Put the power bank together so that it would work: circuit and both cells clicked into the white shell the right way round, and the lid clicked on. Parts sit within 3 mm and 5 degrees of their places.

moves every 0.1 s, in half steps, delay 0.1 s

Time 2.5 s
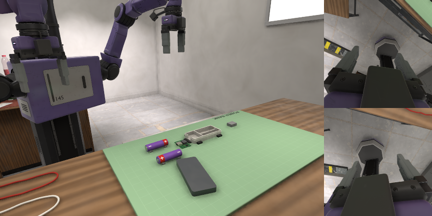C518 R418524381500600500439500421094e334471373 L511507451500600500439500421094e455461512

hold
B503500495
B512500483
B523499466
R502504493 L504504491 B534498450
B543498438
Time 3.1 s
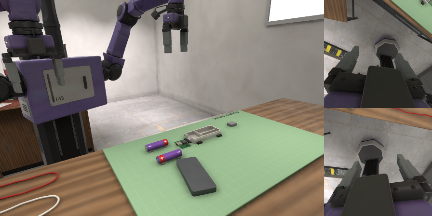C518 R415524370500600500431500428094e332471371 L515507430500600500430500428094e464461500

B549497431
L499500496 B551497427
B549497428
R496498501 B544497436
B537498446
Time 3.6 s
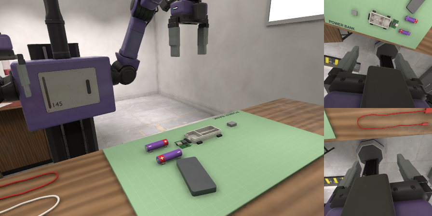C518 R405524345500600500415500447094e324471367 L517507378500600500415500447094e484461459

B527499462
R499498504 L499496506 B516499480
hold
R501496506 L500496510
hold
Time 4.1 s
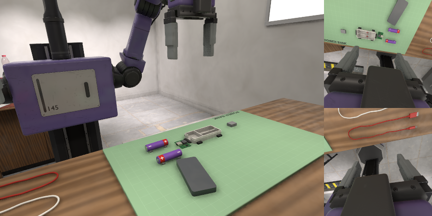C518 R403524340500600500413500451094e322471366 L516507367500600500412500452094e488461446

hold
R501502498 L501502498
hold
hold
hold
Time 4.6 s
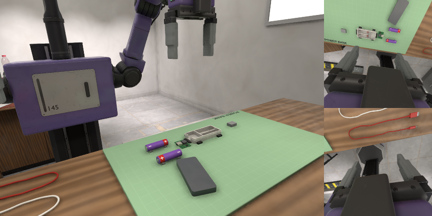C518 R403524340500600500413500451094e323471366 L516507368500600500412500452094e488461446

hold
hold
L500506498500494500500
L500514500500488500494
L498524500500480500500
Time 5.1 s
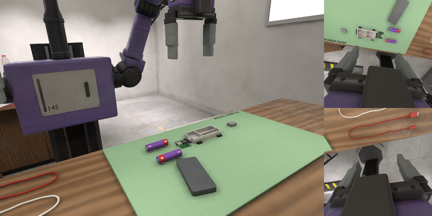C518 R403524340500600500413500451094e323471366 L516508368500600500414500450088e488461446

L496530501500476500496
L494534501500472500500
L494536501500468500495
L494542501500464500500
L494546499500460500494
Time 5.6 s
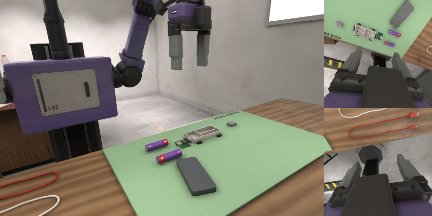C518 R403524340500600500413500451094e323471366 L515516368500600500428500431072e486460446

L494550499500458500500
L494550501500456500493
L494554501500454500500
L494554501500452500494
L494558499500452500500
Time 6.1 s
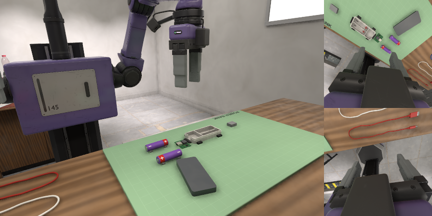C518 R403524340500600500413500451094e323471366 L514526368500600500453500411060e482459444

L496558499500452500493
L496560499500450500500
L496558501500450498494e486500483
L494558501500450498500e485502481
L494558501500452500494e485502479
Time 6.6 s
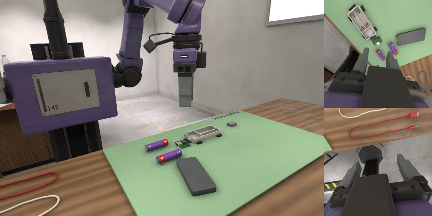C518 R403524340500600500413500451094e323470366 L513538367500600500484501401047e478459440

L492558502500452500500e482504476
L492554500498454500494e480504476
L494552501498456500500
L497548503500458500496
L497546503500460500500
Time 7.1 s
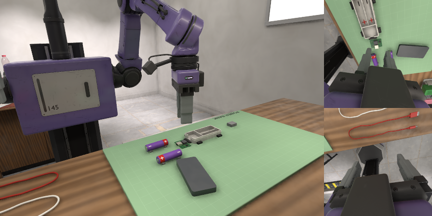C518 R403524340500600500413500451094e323471366 L512549368500600500516500401031e475460435

L494544501500464500496
L494538501500468500500
L494534501500470500500
L497530503500474500500
L497524503500478498500
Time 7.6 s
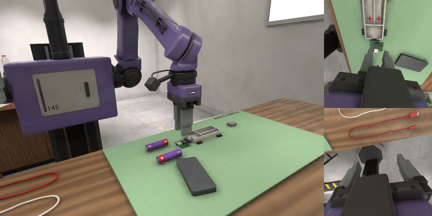C518 R403524340500600500413500451094e323471366 L511557368499600501539501408027e472462430

L498516500
L498506500500494500497
hold
L500500500
hold
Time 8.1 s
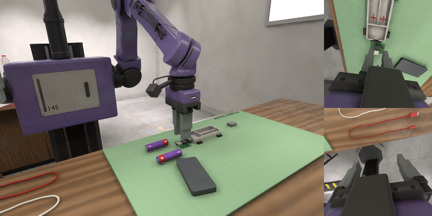C518 R403524340500600500413500451094e323471366 L510559368500600500545501411024e471462429

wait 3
L500504502
L499510504500500500497
L499516504
L499520504
L499520504
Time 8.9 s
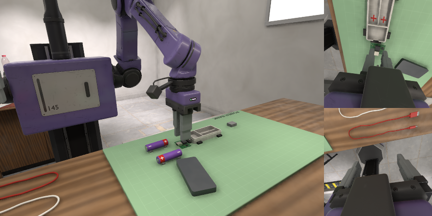C518 R403524340500600500413500451094e323471366 L510561368500600500545501410021e472462429

L500520502
L500518502
L500514500
L500510500
hold
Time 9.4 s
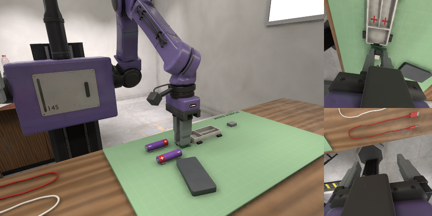C518 R403524340500600500413500451094e323471366 L510564369500600500545501411021e472463427

L500502500500498500500
L500500500500498500480
hold
hold
hold
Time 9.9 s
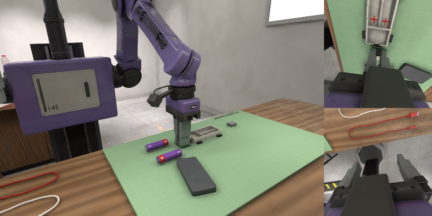C518 R403524340500600500413500451094e323471366 L510565369500600500545501411013e472463427

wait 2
L500494502
L500486502
L500478502
L503474503
L508474506
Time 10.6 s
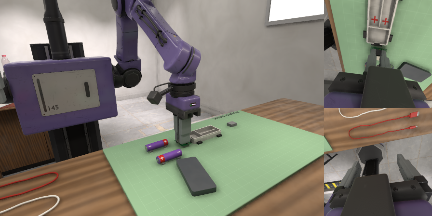C518 R403524340500600500413500451094e323471366 L510562369500600500545500411013e472462429

L513476511500498500500
L520482516
L527488520500496500500
L533494525500496500500
L533498525500494500500
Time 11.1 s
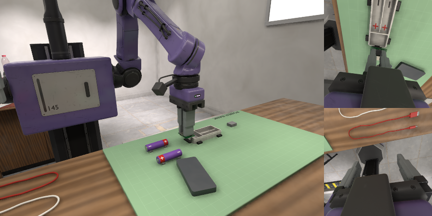C518 R403524340500600500413500451094e323471366 L515559372500600500547500412013e473461431

L530504524
L523508519500496500500
L515510513
L510510508
hold
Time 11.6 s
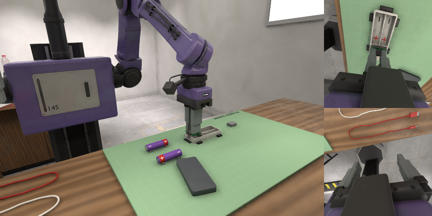C518 R403524340500600500413500451094e323471366 L519560376499600500549500413013e475461432

hold
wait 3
L498500500500498500500
L498502500
hold
L500502500
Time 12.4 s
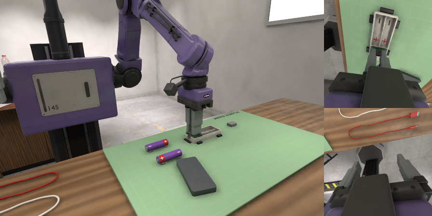C518 R403524340500600500413500451094e323471366 L519560376500600500550500413013e475461432

L500504500
hold
L500506500
L500506500
L500506500
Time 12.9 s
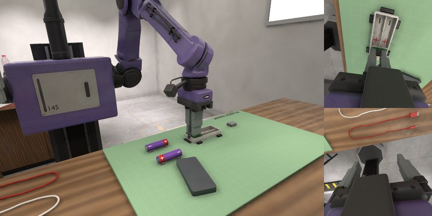C518 R403524340500600500413500451094e323471366 L519561376500600500550500413013e475462432

L502508500
L502510500
L502508500
L500506500
L498506500
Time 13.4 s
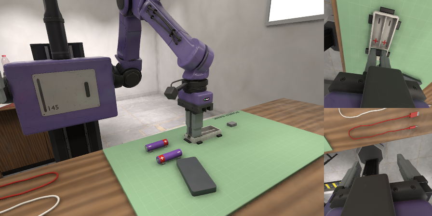C518 R403524340500600500413500451094e323471366 L520563376499600500550500413013e476462431

hold
L498504500
L500504500
L500504500
L500504500
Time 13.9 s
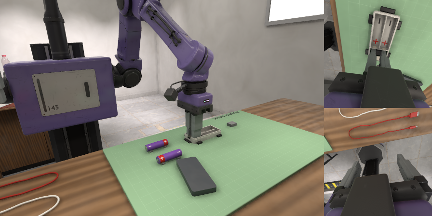C518 R403524340500600500413500451094e323471366 L519564376500600500550500413013e476462431

L500504500
L500506500
hold
hold
L500500500
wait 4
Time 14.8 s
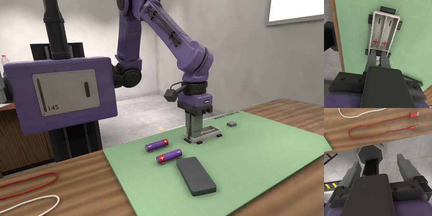C518 R403524340500600500413500451094e323471366 L519564376500600500550500413013e476462430

hold
L500502500
L500504500
L500506500
L500508500
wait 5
L500506500
L500502500
L502500500
L502498500
hold
hold
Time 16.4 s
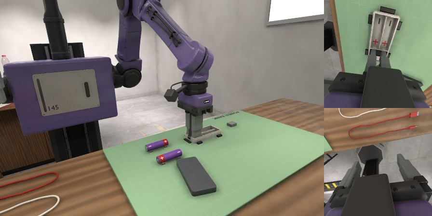C518 R403524340500600500413500451094e323471366 L520564376499600500550500413013e476462430

hold
L500500500
L498502500500500498514
L498502500500500498504
hold
L500500500500500500500
hold
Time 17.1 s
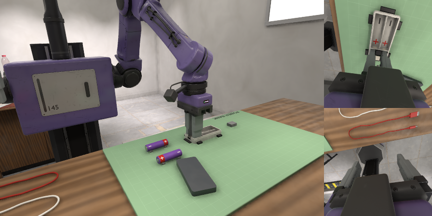C518 R403524340500600500413500451094e323471366 L519564376500600500550500413017e476462431

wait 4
L500496500
L500492500
L500486500
L500480500
L500476500
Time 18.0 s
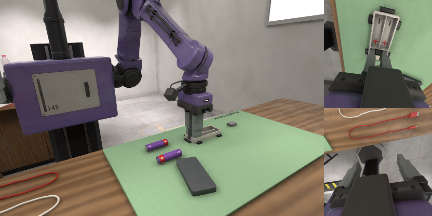C518 R403524340500600500413500451094e323471366 L519562376500600500550500413017e475462431

L500474498500500500503
L494474491
L488476484
L479482472
L473488463
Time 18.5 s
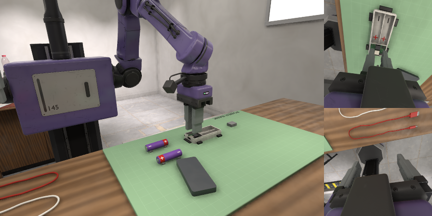C518 R403524340500600500413500451094e323471366 L518558374500600500550500413020e473461432

L468496454
L464500451500500500503
L460502446
L455502443
L455500443
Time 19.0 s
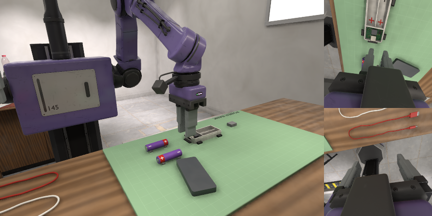C518 R403524340500600500413500451094e323471366 L511557365500600500550500413023e470463426

L457500442
L461502448
L466506453
L472512461
L478518470
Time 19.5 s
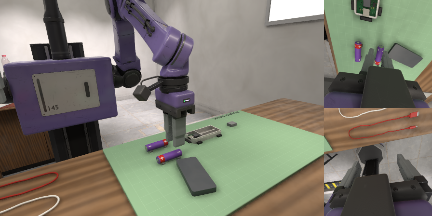C518 R403524340500600500413500451094e323471366 L503557353500600500550500413023e467466420

L486524483
L492526492
L497524497
L498522499
L500518500
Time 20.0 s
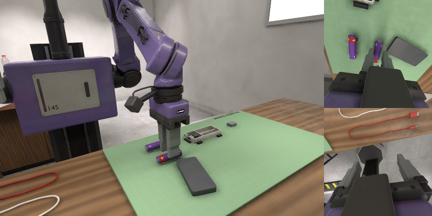C518 R403524340500600500413500451094e323471366 L501562351500600500550500413023e467469417

L500512502
L500508502
hold
hold
L500500500500500500477
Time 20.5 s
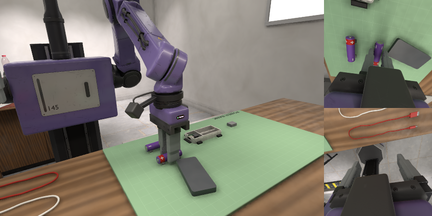C518 R403524340500600500413500451094e323471366 L501564351500600500550500413023e467469417

hold
hold
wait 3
L500496500
L500490502
L500484502
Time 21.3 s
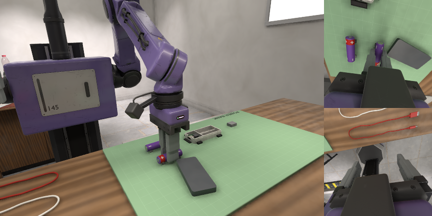C518 R403524340500600500413500451094e323471366 L501564351500600500550500413017e467469417

L503478505
L508476508
L516474515
L524478523
L534482529
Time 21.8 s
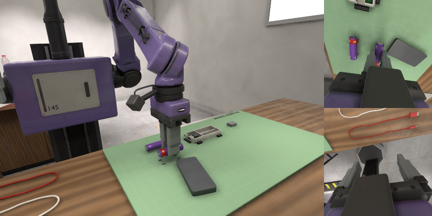C518 R403524340500600500413500451094e323471366 L503559353500600500550500413017e468467420

L539488536
L545494541
L548496546
L551500549
L556500552
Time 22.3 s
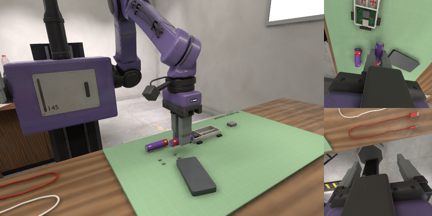C518 R403524340500600500413500451094e323471366 L511558360500600500550500413017e471464425

L554502553
L555500550
L553500549
L551500547
L549500548
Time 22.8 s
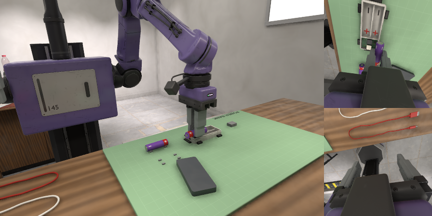C518 R403524340500600500413500451094e323471366 L522558370500600500550500413017e477463429

L545504543
L540506538
L532508529
L524510523
L515508513
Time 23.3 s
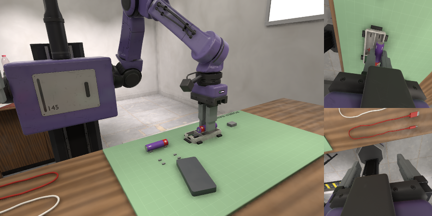C518 R403524340500600500413500451094e323471366 L530559378500600500550500413017e481463432

L508506508
hold
hold
hold
hold
L500500500
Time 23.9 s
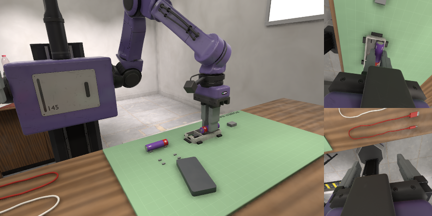C518 R403524340500600500413500451094e323471366 L532560380500600500550500413017e481463432

L502502500
L502504501
L502506501
L502506501
L500508500
L500506500
L500506500
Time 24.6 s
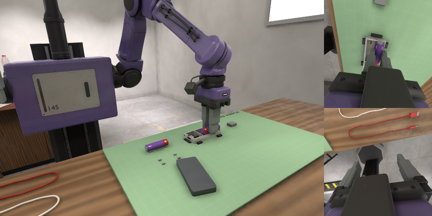C518 R403524340500600500413500451094e323471366 L532561380500600500550500413017e482463432

hold
hold
hold
hold
L500500500500500500514
L500500500500500500505
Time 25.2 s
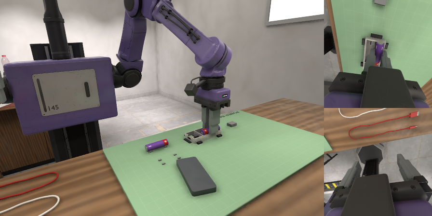C518 R403524340500600500413500451094e323471366 L532562380500600500550500413032e482463432

hold
hold
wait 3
L498494499
L498488499
L498482499
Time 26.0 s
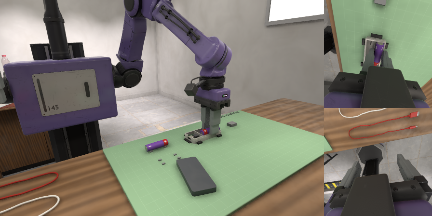C518 R403524340500600500413500451094e323471366 L532561380500600500550500413022e482463432

L500480500500500500496
L500482502
L500486502
L500490500
hold
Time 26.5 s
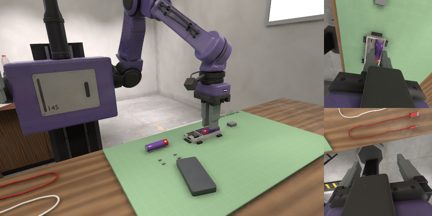C518 R403524340500600500413500451094e323471366 L532558380500600500550500413018e481462433

hold
L500500500500500500482
hold
hold
hold
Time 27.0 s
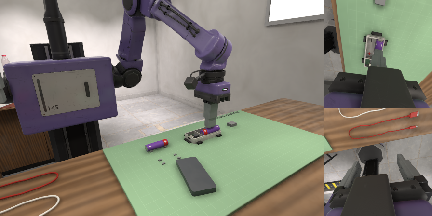C518 R403524340500600500413500451094e323471366 L532558380500600500550500413000e481462433

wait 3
L500502500
L500504500
L500506500
L500506500
L500506500
L500506500
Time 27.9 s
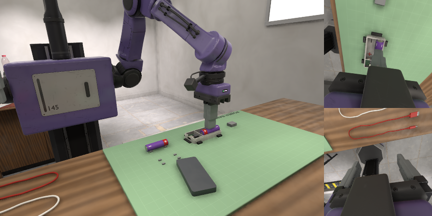C518 R403524340500600500413500451094e323471366 L532559380500600500550500413000e481463433

L500506500
L500508500
L500510500
L500512500
L498512500
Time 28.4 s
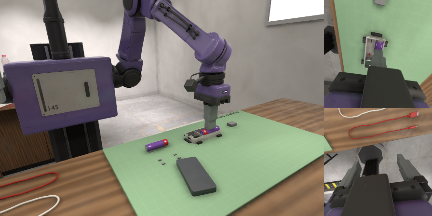C518 R403524340500600500413500451094e323471366 L532559380500600500550499413000e481463432

L498512500
L499514502
L500514500
L500512500
L500512500
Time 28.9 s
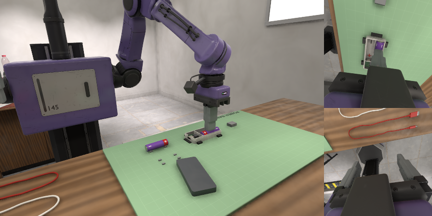C518 R403524340500600500413500451094e323471366 L532560380500600500550499413000e481463432

L498514500
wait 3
L498508500
L500506500
L500500500e508500506
L498492500e504498507
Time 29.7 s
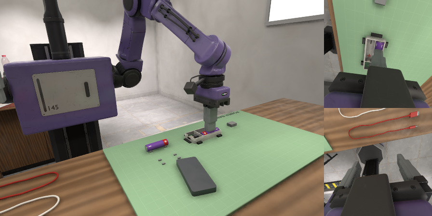C518 R403524340500600500413500451094e323471366 L532561380500600500550499413000e482463432

L494484499
L487478497500500500514
L475478492500502500508
L461484485500502500503
L448490482
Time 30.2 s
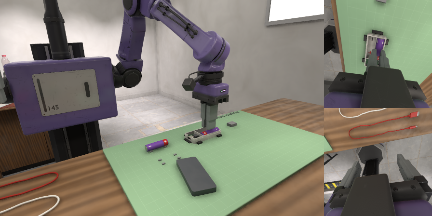C518 R403524340500600500413500451094e323471366 L530558379500600500550500413006e479462434

L437496478500500502507
L428498474
L423498469500500500506
L420500468
L418500466500500500504
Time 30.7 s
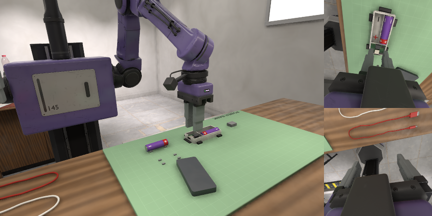C518 R403524340500600500413500451094e323471366 L516557374500600500549500413024e471460432

L418498468
L419498470
L426500475
L433506477
L446514482e491500496
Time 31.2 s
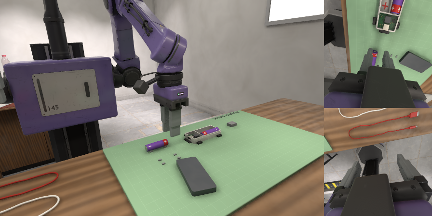C518 R403524340500600500413500451094e323471366 L500557368500600500549500413028e462460431

L457520486e508500498
L473524492e516502498
L486524495
L496522499
L496522499
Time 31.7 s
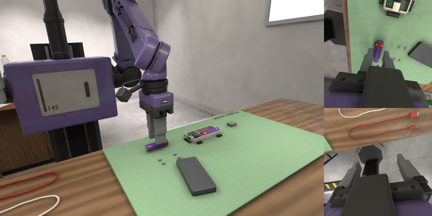C518 R403524340500600500413500451094e323471366 L493561365500600500549500413028e463461430

L498518500
L498514500
hold
hold
hold
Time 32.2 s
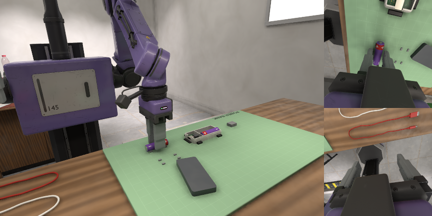C518 R403524340500600500413500451094e323471366 L492564365500600500549500413028e464462429

L500500500
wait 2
L500500500500500500495
hold
L500502500
hold
L502502500500500500477
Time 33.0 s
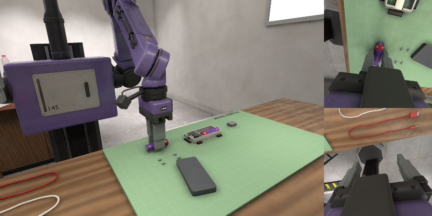C518 R403524340500600500413500451094e323471366 L492564365500600500549500413023e464462428

hold
L500500500
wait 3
L500496500
L500492500500502500500
L500484498500510500500
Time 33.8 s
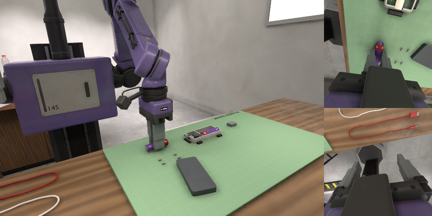C518 R403524340500600500413500451094e323471366 L493564365500600500549500413017e464462429

L501478498500520500500
L502472500500532500500
L504470501500542500500
L507472502500548500500
L510474506500550500500
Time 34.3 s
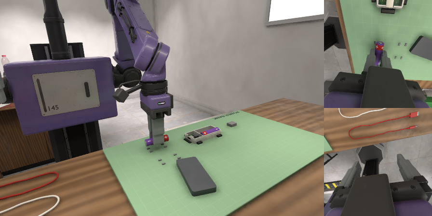C518 R403524340500600500413500451094e323471366 L493559365500600500532500405017e466460432

L510480506500550500500
L512486507500550500500
L514494509500550500500
L517498510500548500500
L517500512502548500500
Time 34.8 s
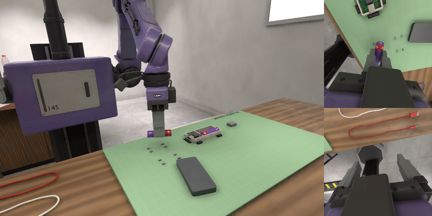C518 R403524340500600500413500451094e323471366 L496556367500600500493500400017e473459436

L519500512502550500500
L522500513500550500500
L524500513500550500500
L526500514500550500500e547506524
L528500514500550500500
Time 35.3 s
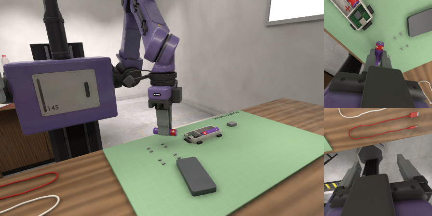C518 R403524340500600500413500451094e323471366 L500556369500600500459500409017e480460440

L528500514500550500500
L528500516500550500500
L528498516500550500500
L529498518500550498500
L531498517500550498500
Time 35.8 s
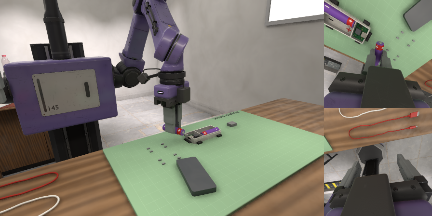C518 R403524340500600500413500451094e323471366 L506556373500600500429500429017e489462445

L531498517500550500500
L533500517502548500500
L532500515502548500500
L532502515500550500500
L530500515500550500500
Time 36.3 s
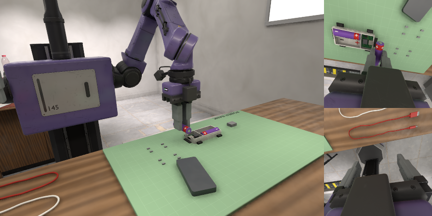C518 R403524340500600500413500451094e323471366 L512556376500600500411500455017e497465450

L529500518500550500500e542522531
L529500518500550500500
L529500518500550500500
L528502516500550500500
L528500516500550498500
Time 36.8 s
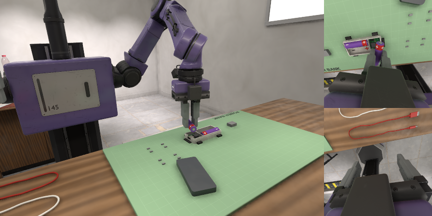C518 R403524340500600500413500451094e323471366 L519556380500600500400500493017e505469456

L526500514500550498500
L526500514500550500500
L526498512502550500500
L526500512502548500500
L523500511500548500500e530530522
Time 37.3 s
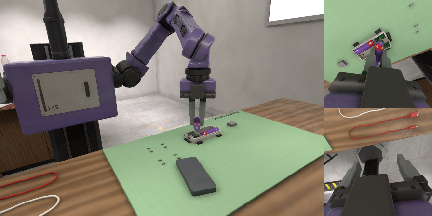C518 R403524340500600500413500451094e323471366 L524556382500600500403500526017e511474460

L521500509500550500500
L518500508500550500500
L516504508500550500500
L514506507500550500500
L512510505500550500500
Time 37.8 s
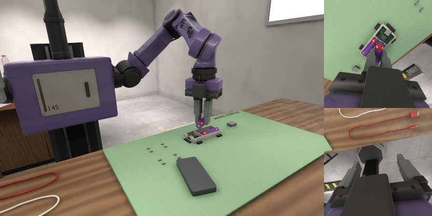C518 R403524340500600500413500451094e323471366 L528556384500600500418500558017e516480464

L510510506500548498500
L505510503500546500500
L502508501500542500500e519526510
L500506502500536500500e516522506
L500506502500528500500
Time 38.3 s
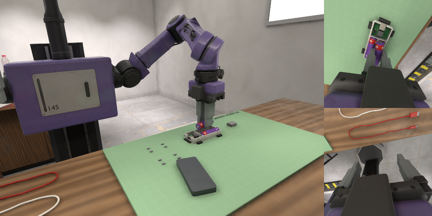C518 R403524340500600500413500451094e323471366 L530558385500600500444500583017e520485466

L500504502500518500500
hold
hold
hold
hold
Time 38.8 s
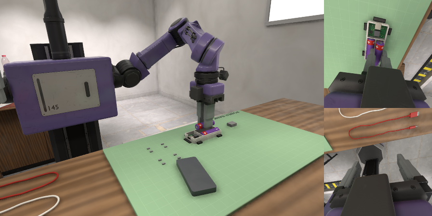C518 R403524340500600500413500451094e323471366 L530559385500600500450500587017e521486466

L500500500
L500502500
L500504500
L498506500
L498506500
hold
L500502500
L500502500
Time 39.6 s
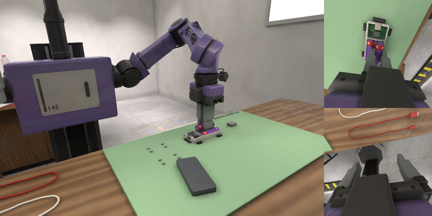C518 R403524340500600500413500451094e323470366 L530560385500600500450500587017e521486466

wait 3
L500500500
hold
hold
L500500500500500500515
L500500500500500500505
hold
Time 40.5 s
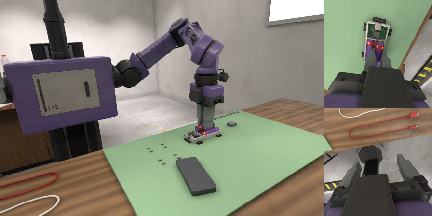C518 R403524340500600500413500451094e323470366 L530560385500600500450500587030e521486466

hold
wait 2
L500496500
L500492500
L502488500
L502488501500500500496
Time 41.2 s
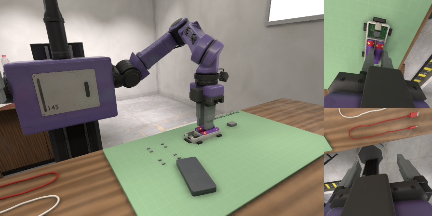C518 R403524340500600500413500451094e323470366 L530560385500600500450500587022e521486466

L500488502
L500490502
hold
hold
hold
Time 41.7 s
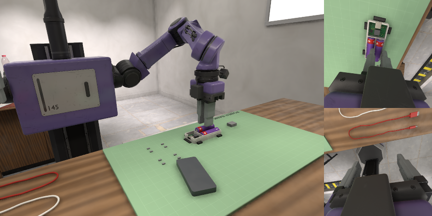C518 R403524340500600500413500451094e323470366 L530558385500600500450500587018e520486466

L498500500500500500482
hold
hold
L500500500
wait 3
L500502500
L500504500
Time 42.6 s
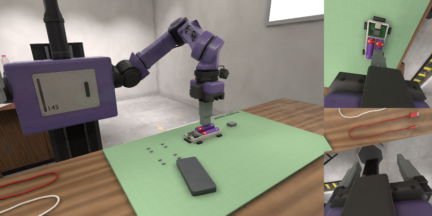C518 R403524340500600500413500451094e323470366 L530558385500600500450500587000e520486466

L500506500
L500506500
L500506500
L500506500
L500506500
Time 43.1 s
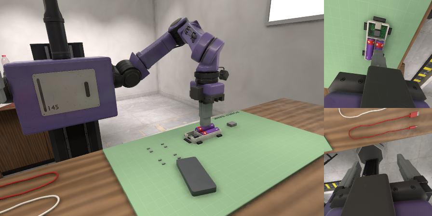C518 R403524340500600500413500451094e323470366 L530559385500600500450500587000e520486466

L500508500
L500508500
L500510500
L500510500
L500512500
L500514500
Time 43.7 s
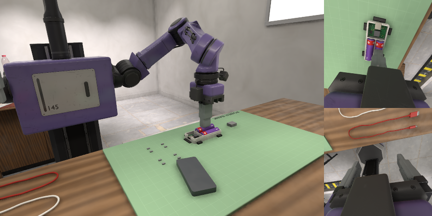C518 R403524340500600500413500451094e323470366 L530560385500600500451500587000e521486466

L500514500
L500514500
L500512500
L500512500
L500512500
hold
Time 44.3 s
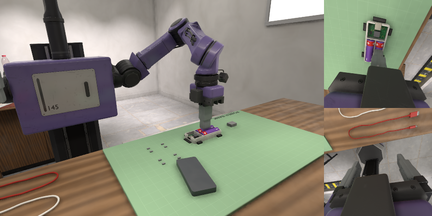C518 R402524340500600500413500451094e323470366 L530561385500600500451500587000e521486466

hold
L500508500
L500504500
L500498500
L498492499
L496484491500492500500
L492476483500484500514
L492474475500476500507
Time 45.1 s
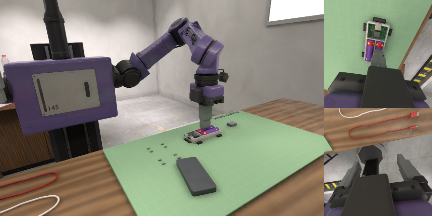C518 R403524340500600500413500452094e323471366 L529560384500600500449500586000e520485465

L490478467500472500507
L489484462500468500500e485480463
L485488456500466500508
L482492451500464500500
L481496445500462500515
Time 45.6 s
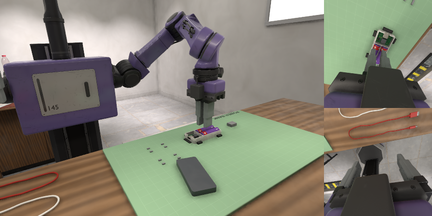C518 R403524340500600500413500451094e323471366 L527556377500600501432500573022e516480456

L479500439498460500500
L480502435498460500508
L479502431498458500500
L479502429500458498508
L477502429500456498500
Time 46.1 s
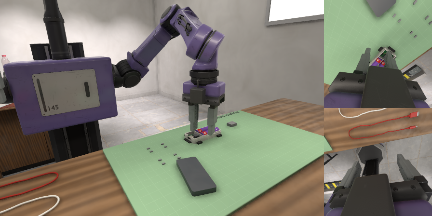C518 R403524340500600500413500451094e323471366 L523556363500600500412500548047e510477442

L475500432500458500509
L476500434498458500500
L476500436498458500508
L479500437498458500500
L479500439498458500500
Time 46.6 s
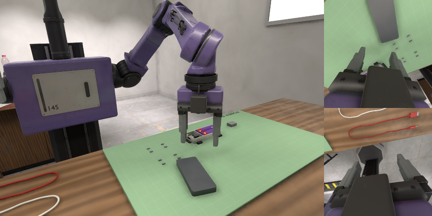C518 R403524340500600500413500451094e323471366 L518556351500600500403500522064e503477428

L480500443498460500500
L481504447500462500500
L485510454500464500500
L486514458500468500500
L490522467498470499500e489520470
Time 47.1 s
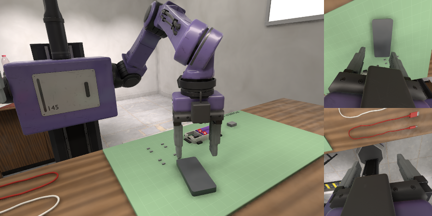C518 R403524340500600500413500451094e323471366 L514557339500600501400500494064e497481417

L491526473498472499500
L496528483498478499500
L498528492500486500500
L499526496
L500524500
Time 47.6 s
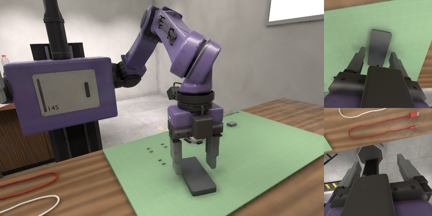C518 R403524340500600500413500451094e323471366 L513562335500600500402500478064e496484414

L500518500
L500514500
hold
hold
hold
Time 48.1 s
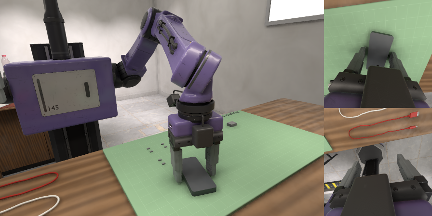C518 R403524340500600500413500451094e323471366 L513565335500600500402500478064e496485413

hold
L500500500500500500492
L500500502
hold
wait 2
L500498500500500500460
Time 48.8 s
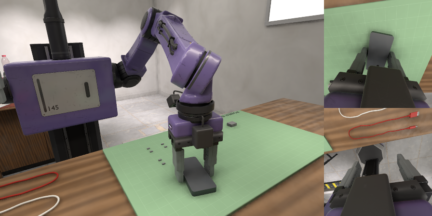C518 R403524340500600500413500451094e323471366 L513565335500600500402500478056e496485413

L500498500500500500460
L500500500500500500490
L500500500500500500490
L500500500500500500490
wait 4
L500496500
L500492502
L500484502
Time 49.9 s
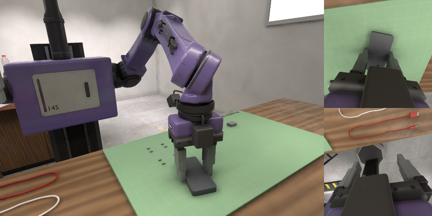C518 R403524340500600500413500451094e323471366 L513565335500600500402500478048e496485413

L501480504
L501474506500506500500
L503470512500512500500
L507468519500520500500
L509470527500526500500
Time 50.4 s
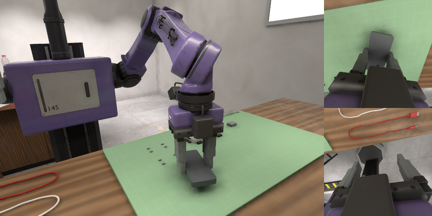C518 R403524340500600500413500451094e323471366 L514559337500600500401500485048e496482416

L512474532500530500500
L511478536500532500500
L512484542500534500500
L513490546500536500500
L514496550502538500500
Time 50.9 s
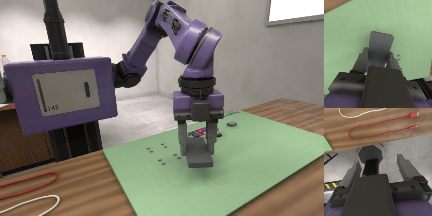C518 R403524340500600500413500451094e323471366 L516555344500600499400500506048e500478424

L515500552502540500500
L516500556502540500500
L516500558500540500500e537496559
L518500559500542500500
L520500559500542502500
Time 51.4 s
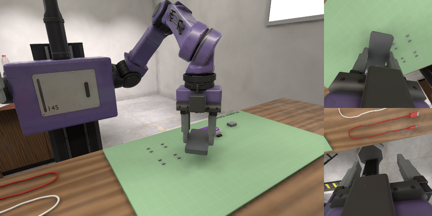C518 R403524340500600500413500451094e323471366 L519555356500600499406501534048e506476435

L520502559502542500500
L520500557502542500500
L518500557502540500500
L518500555500540500500
L515500552500538500500
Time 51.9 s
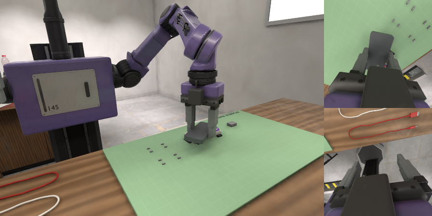C518 R403524340500600500413500451094e323471366 L523555367500600500420500560048e513478447

L514500548500538500500
L513498544502536500500
L512500540502534500500
L511500536502532500500
L510506533500530500500e521524536
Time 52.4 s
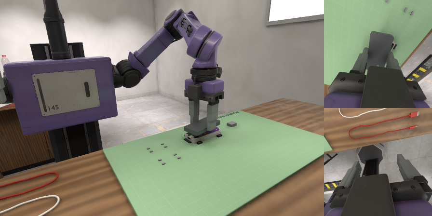C518 R403524340500600500413500451094e323471366 L526555377500600500438500579048e516480457

L510508526500526500500
L509512520500522500500
L505514513
L501516506
L499516502
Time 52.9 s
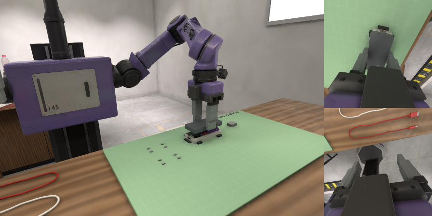C518 R403524340500600500413500451094e323471366 L528558381500600500450500587048e519484462

L500514502
L500512502
L500508500
hold
hold
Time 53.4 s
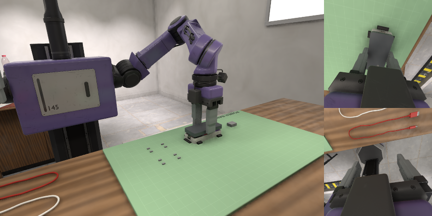C518 R403524340500600500413500451094e323471366 L528560381500600500450500587048e520485462

L500500500
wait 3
L500500500
L500502500
hold
L500504500
L500504500
L500504500
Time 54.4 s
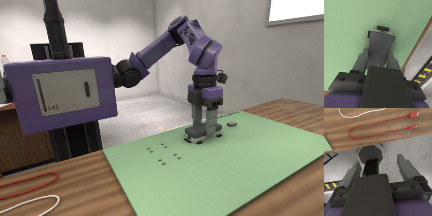C518 R403524340500600500413500451094e323471366 L528561381500600500450500587048e520485462

L498504500
L498504500
L500504502
L500504502
L500506500
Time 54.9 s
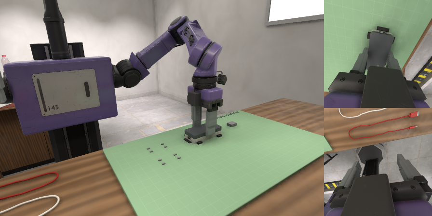C518 R403524340500600500413500451094e323471366 L528562381500600500450500587048e520485462

hold
L500506500
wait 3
L498506500
L499508502
L499510502
hold
L498512500
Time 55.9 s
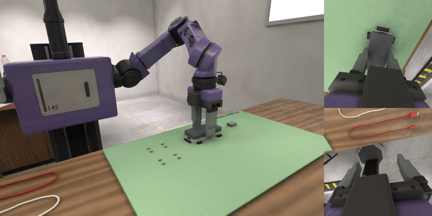C518 R403524340500600500413500451094e323471366 L527562381501600499450501587048e520485462

L500514500
hold
L500516500
hold
hold
hold
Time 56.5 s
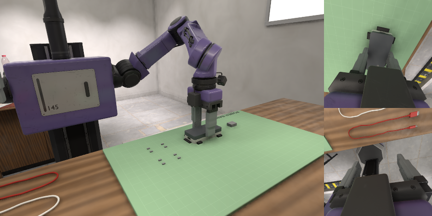C518 R402524340500600500413500451094e323471366 L528562381500600500450501587048e520485461

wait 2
L499510502
L498508500
L498504500
L500500500
L500498500
L500496500
L500494500
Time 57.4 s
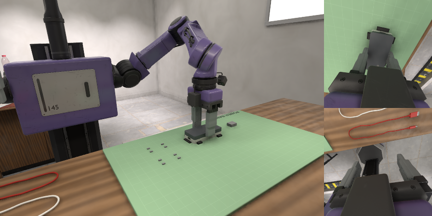C518 R403524340500600500413500451094e323471366 L528562381500600500450500587048e520485461

hold
hold
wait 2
L500502500
hold
L500504500
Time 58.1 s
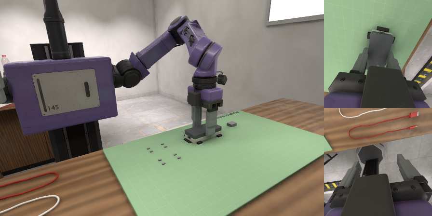C518 R403524340500600500413500451094e323471366 L528562381500600500450500587048e520485461

L500504500500500500516
hold
hold
hold
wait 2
L500492500500500500507
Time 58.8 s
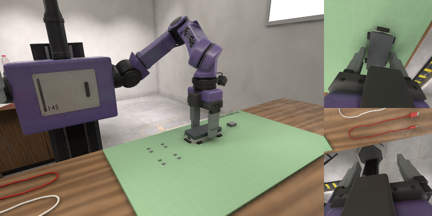C518 R403524340500600500413500451094e323471366 L528562381500600500450500587064e520485461

L500484500500500500513
L500472500
L500466502500500500507
L499460502
L498456507500500500507e495492512
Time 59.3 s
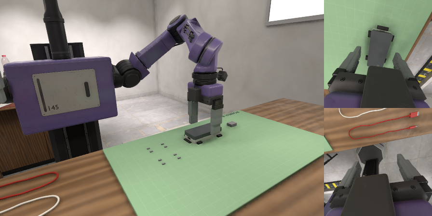C518 R403524340500600500413500451094e323471366 L528556381500600500450500587092e519483462

L495450514e493492520
L493448522500502500503
L491444531
L489444538e496502542
L488444544e502514549
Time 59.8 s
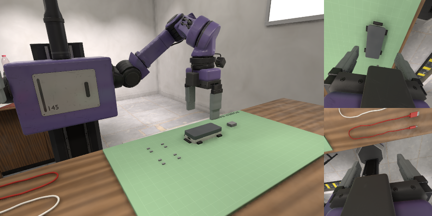C518 R403524340500600500413500451094e323471366 L526546385501600499451501587094e517482469

L485448549e510526551
L485450549e516538548
L487450546e522548542
L489454542e524552531
L492456537e520544524
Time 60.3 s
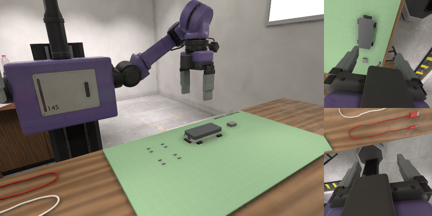C518 R403524340500600500413500451094e323471366 L523536395500600499451501587094e520490479

L494464528e514532515
L496470519e508518508
L497482511e503508503
Le500502500
hold
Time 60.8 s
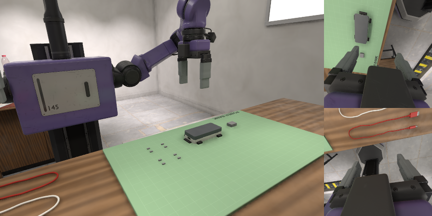C518 R403524340500600500413500451094e323471366 L522530399500600499451501587094e522494481

hold
hold
hold
hold
hold
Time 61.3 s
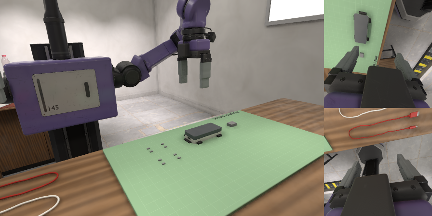C518 R403524340500600500413500451094e323471366 L522530399500600500451500587094e522494481

hold
hold
hold
hold
hold
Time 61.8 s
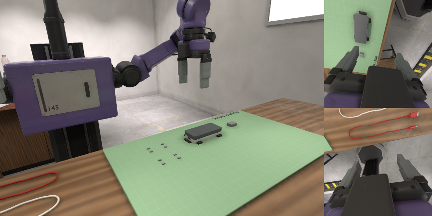C518 R403524340500600500413500451094e323471366 L522530399500600500451500587094e522494481

done
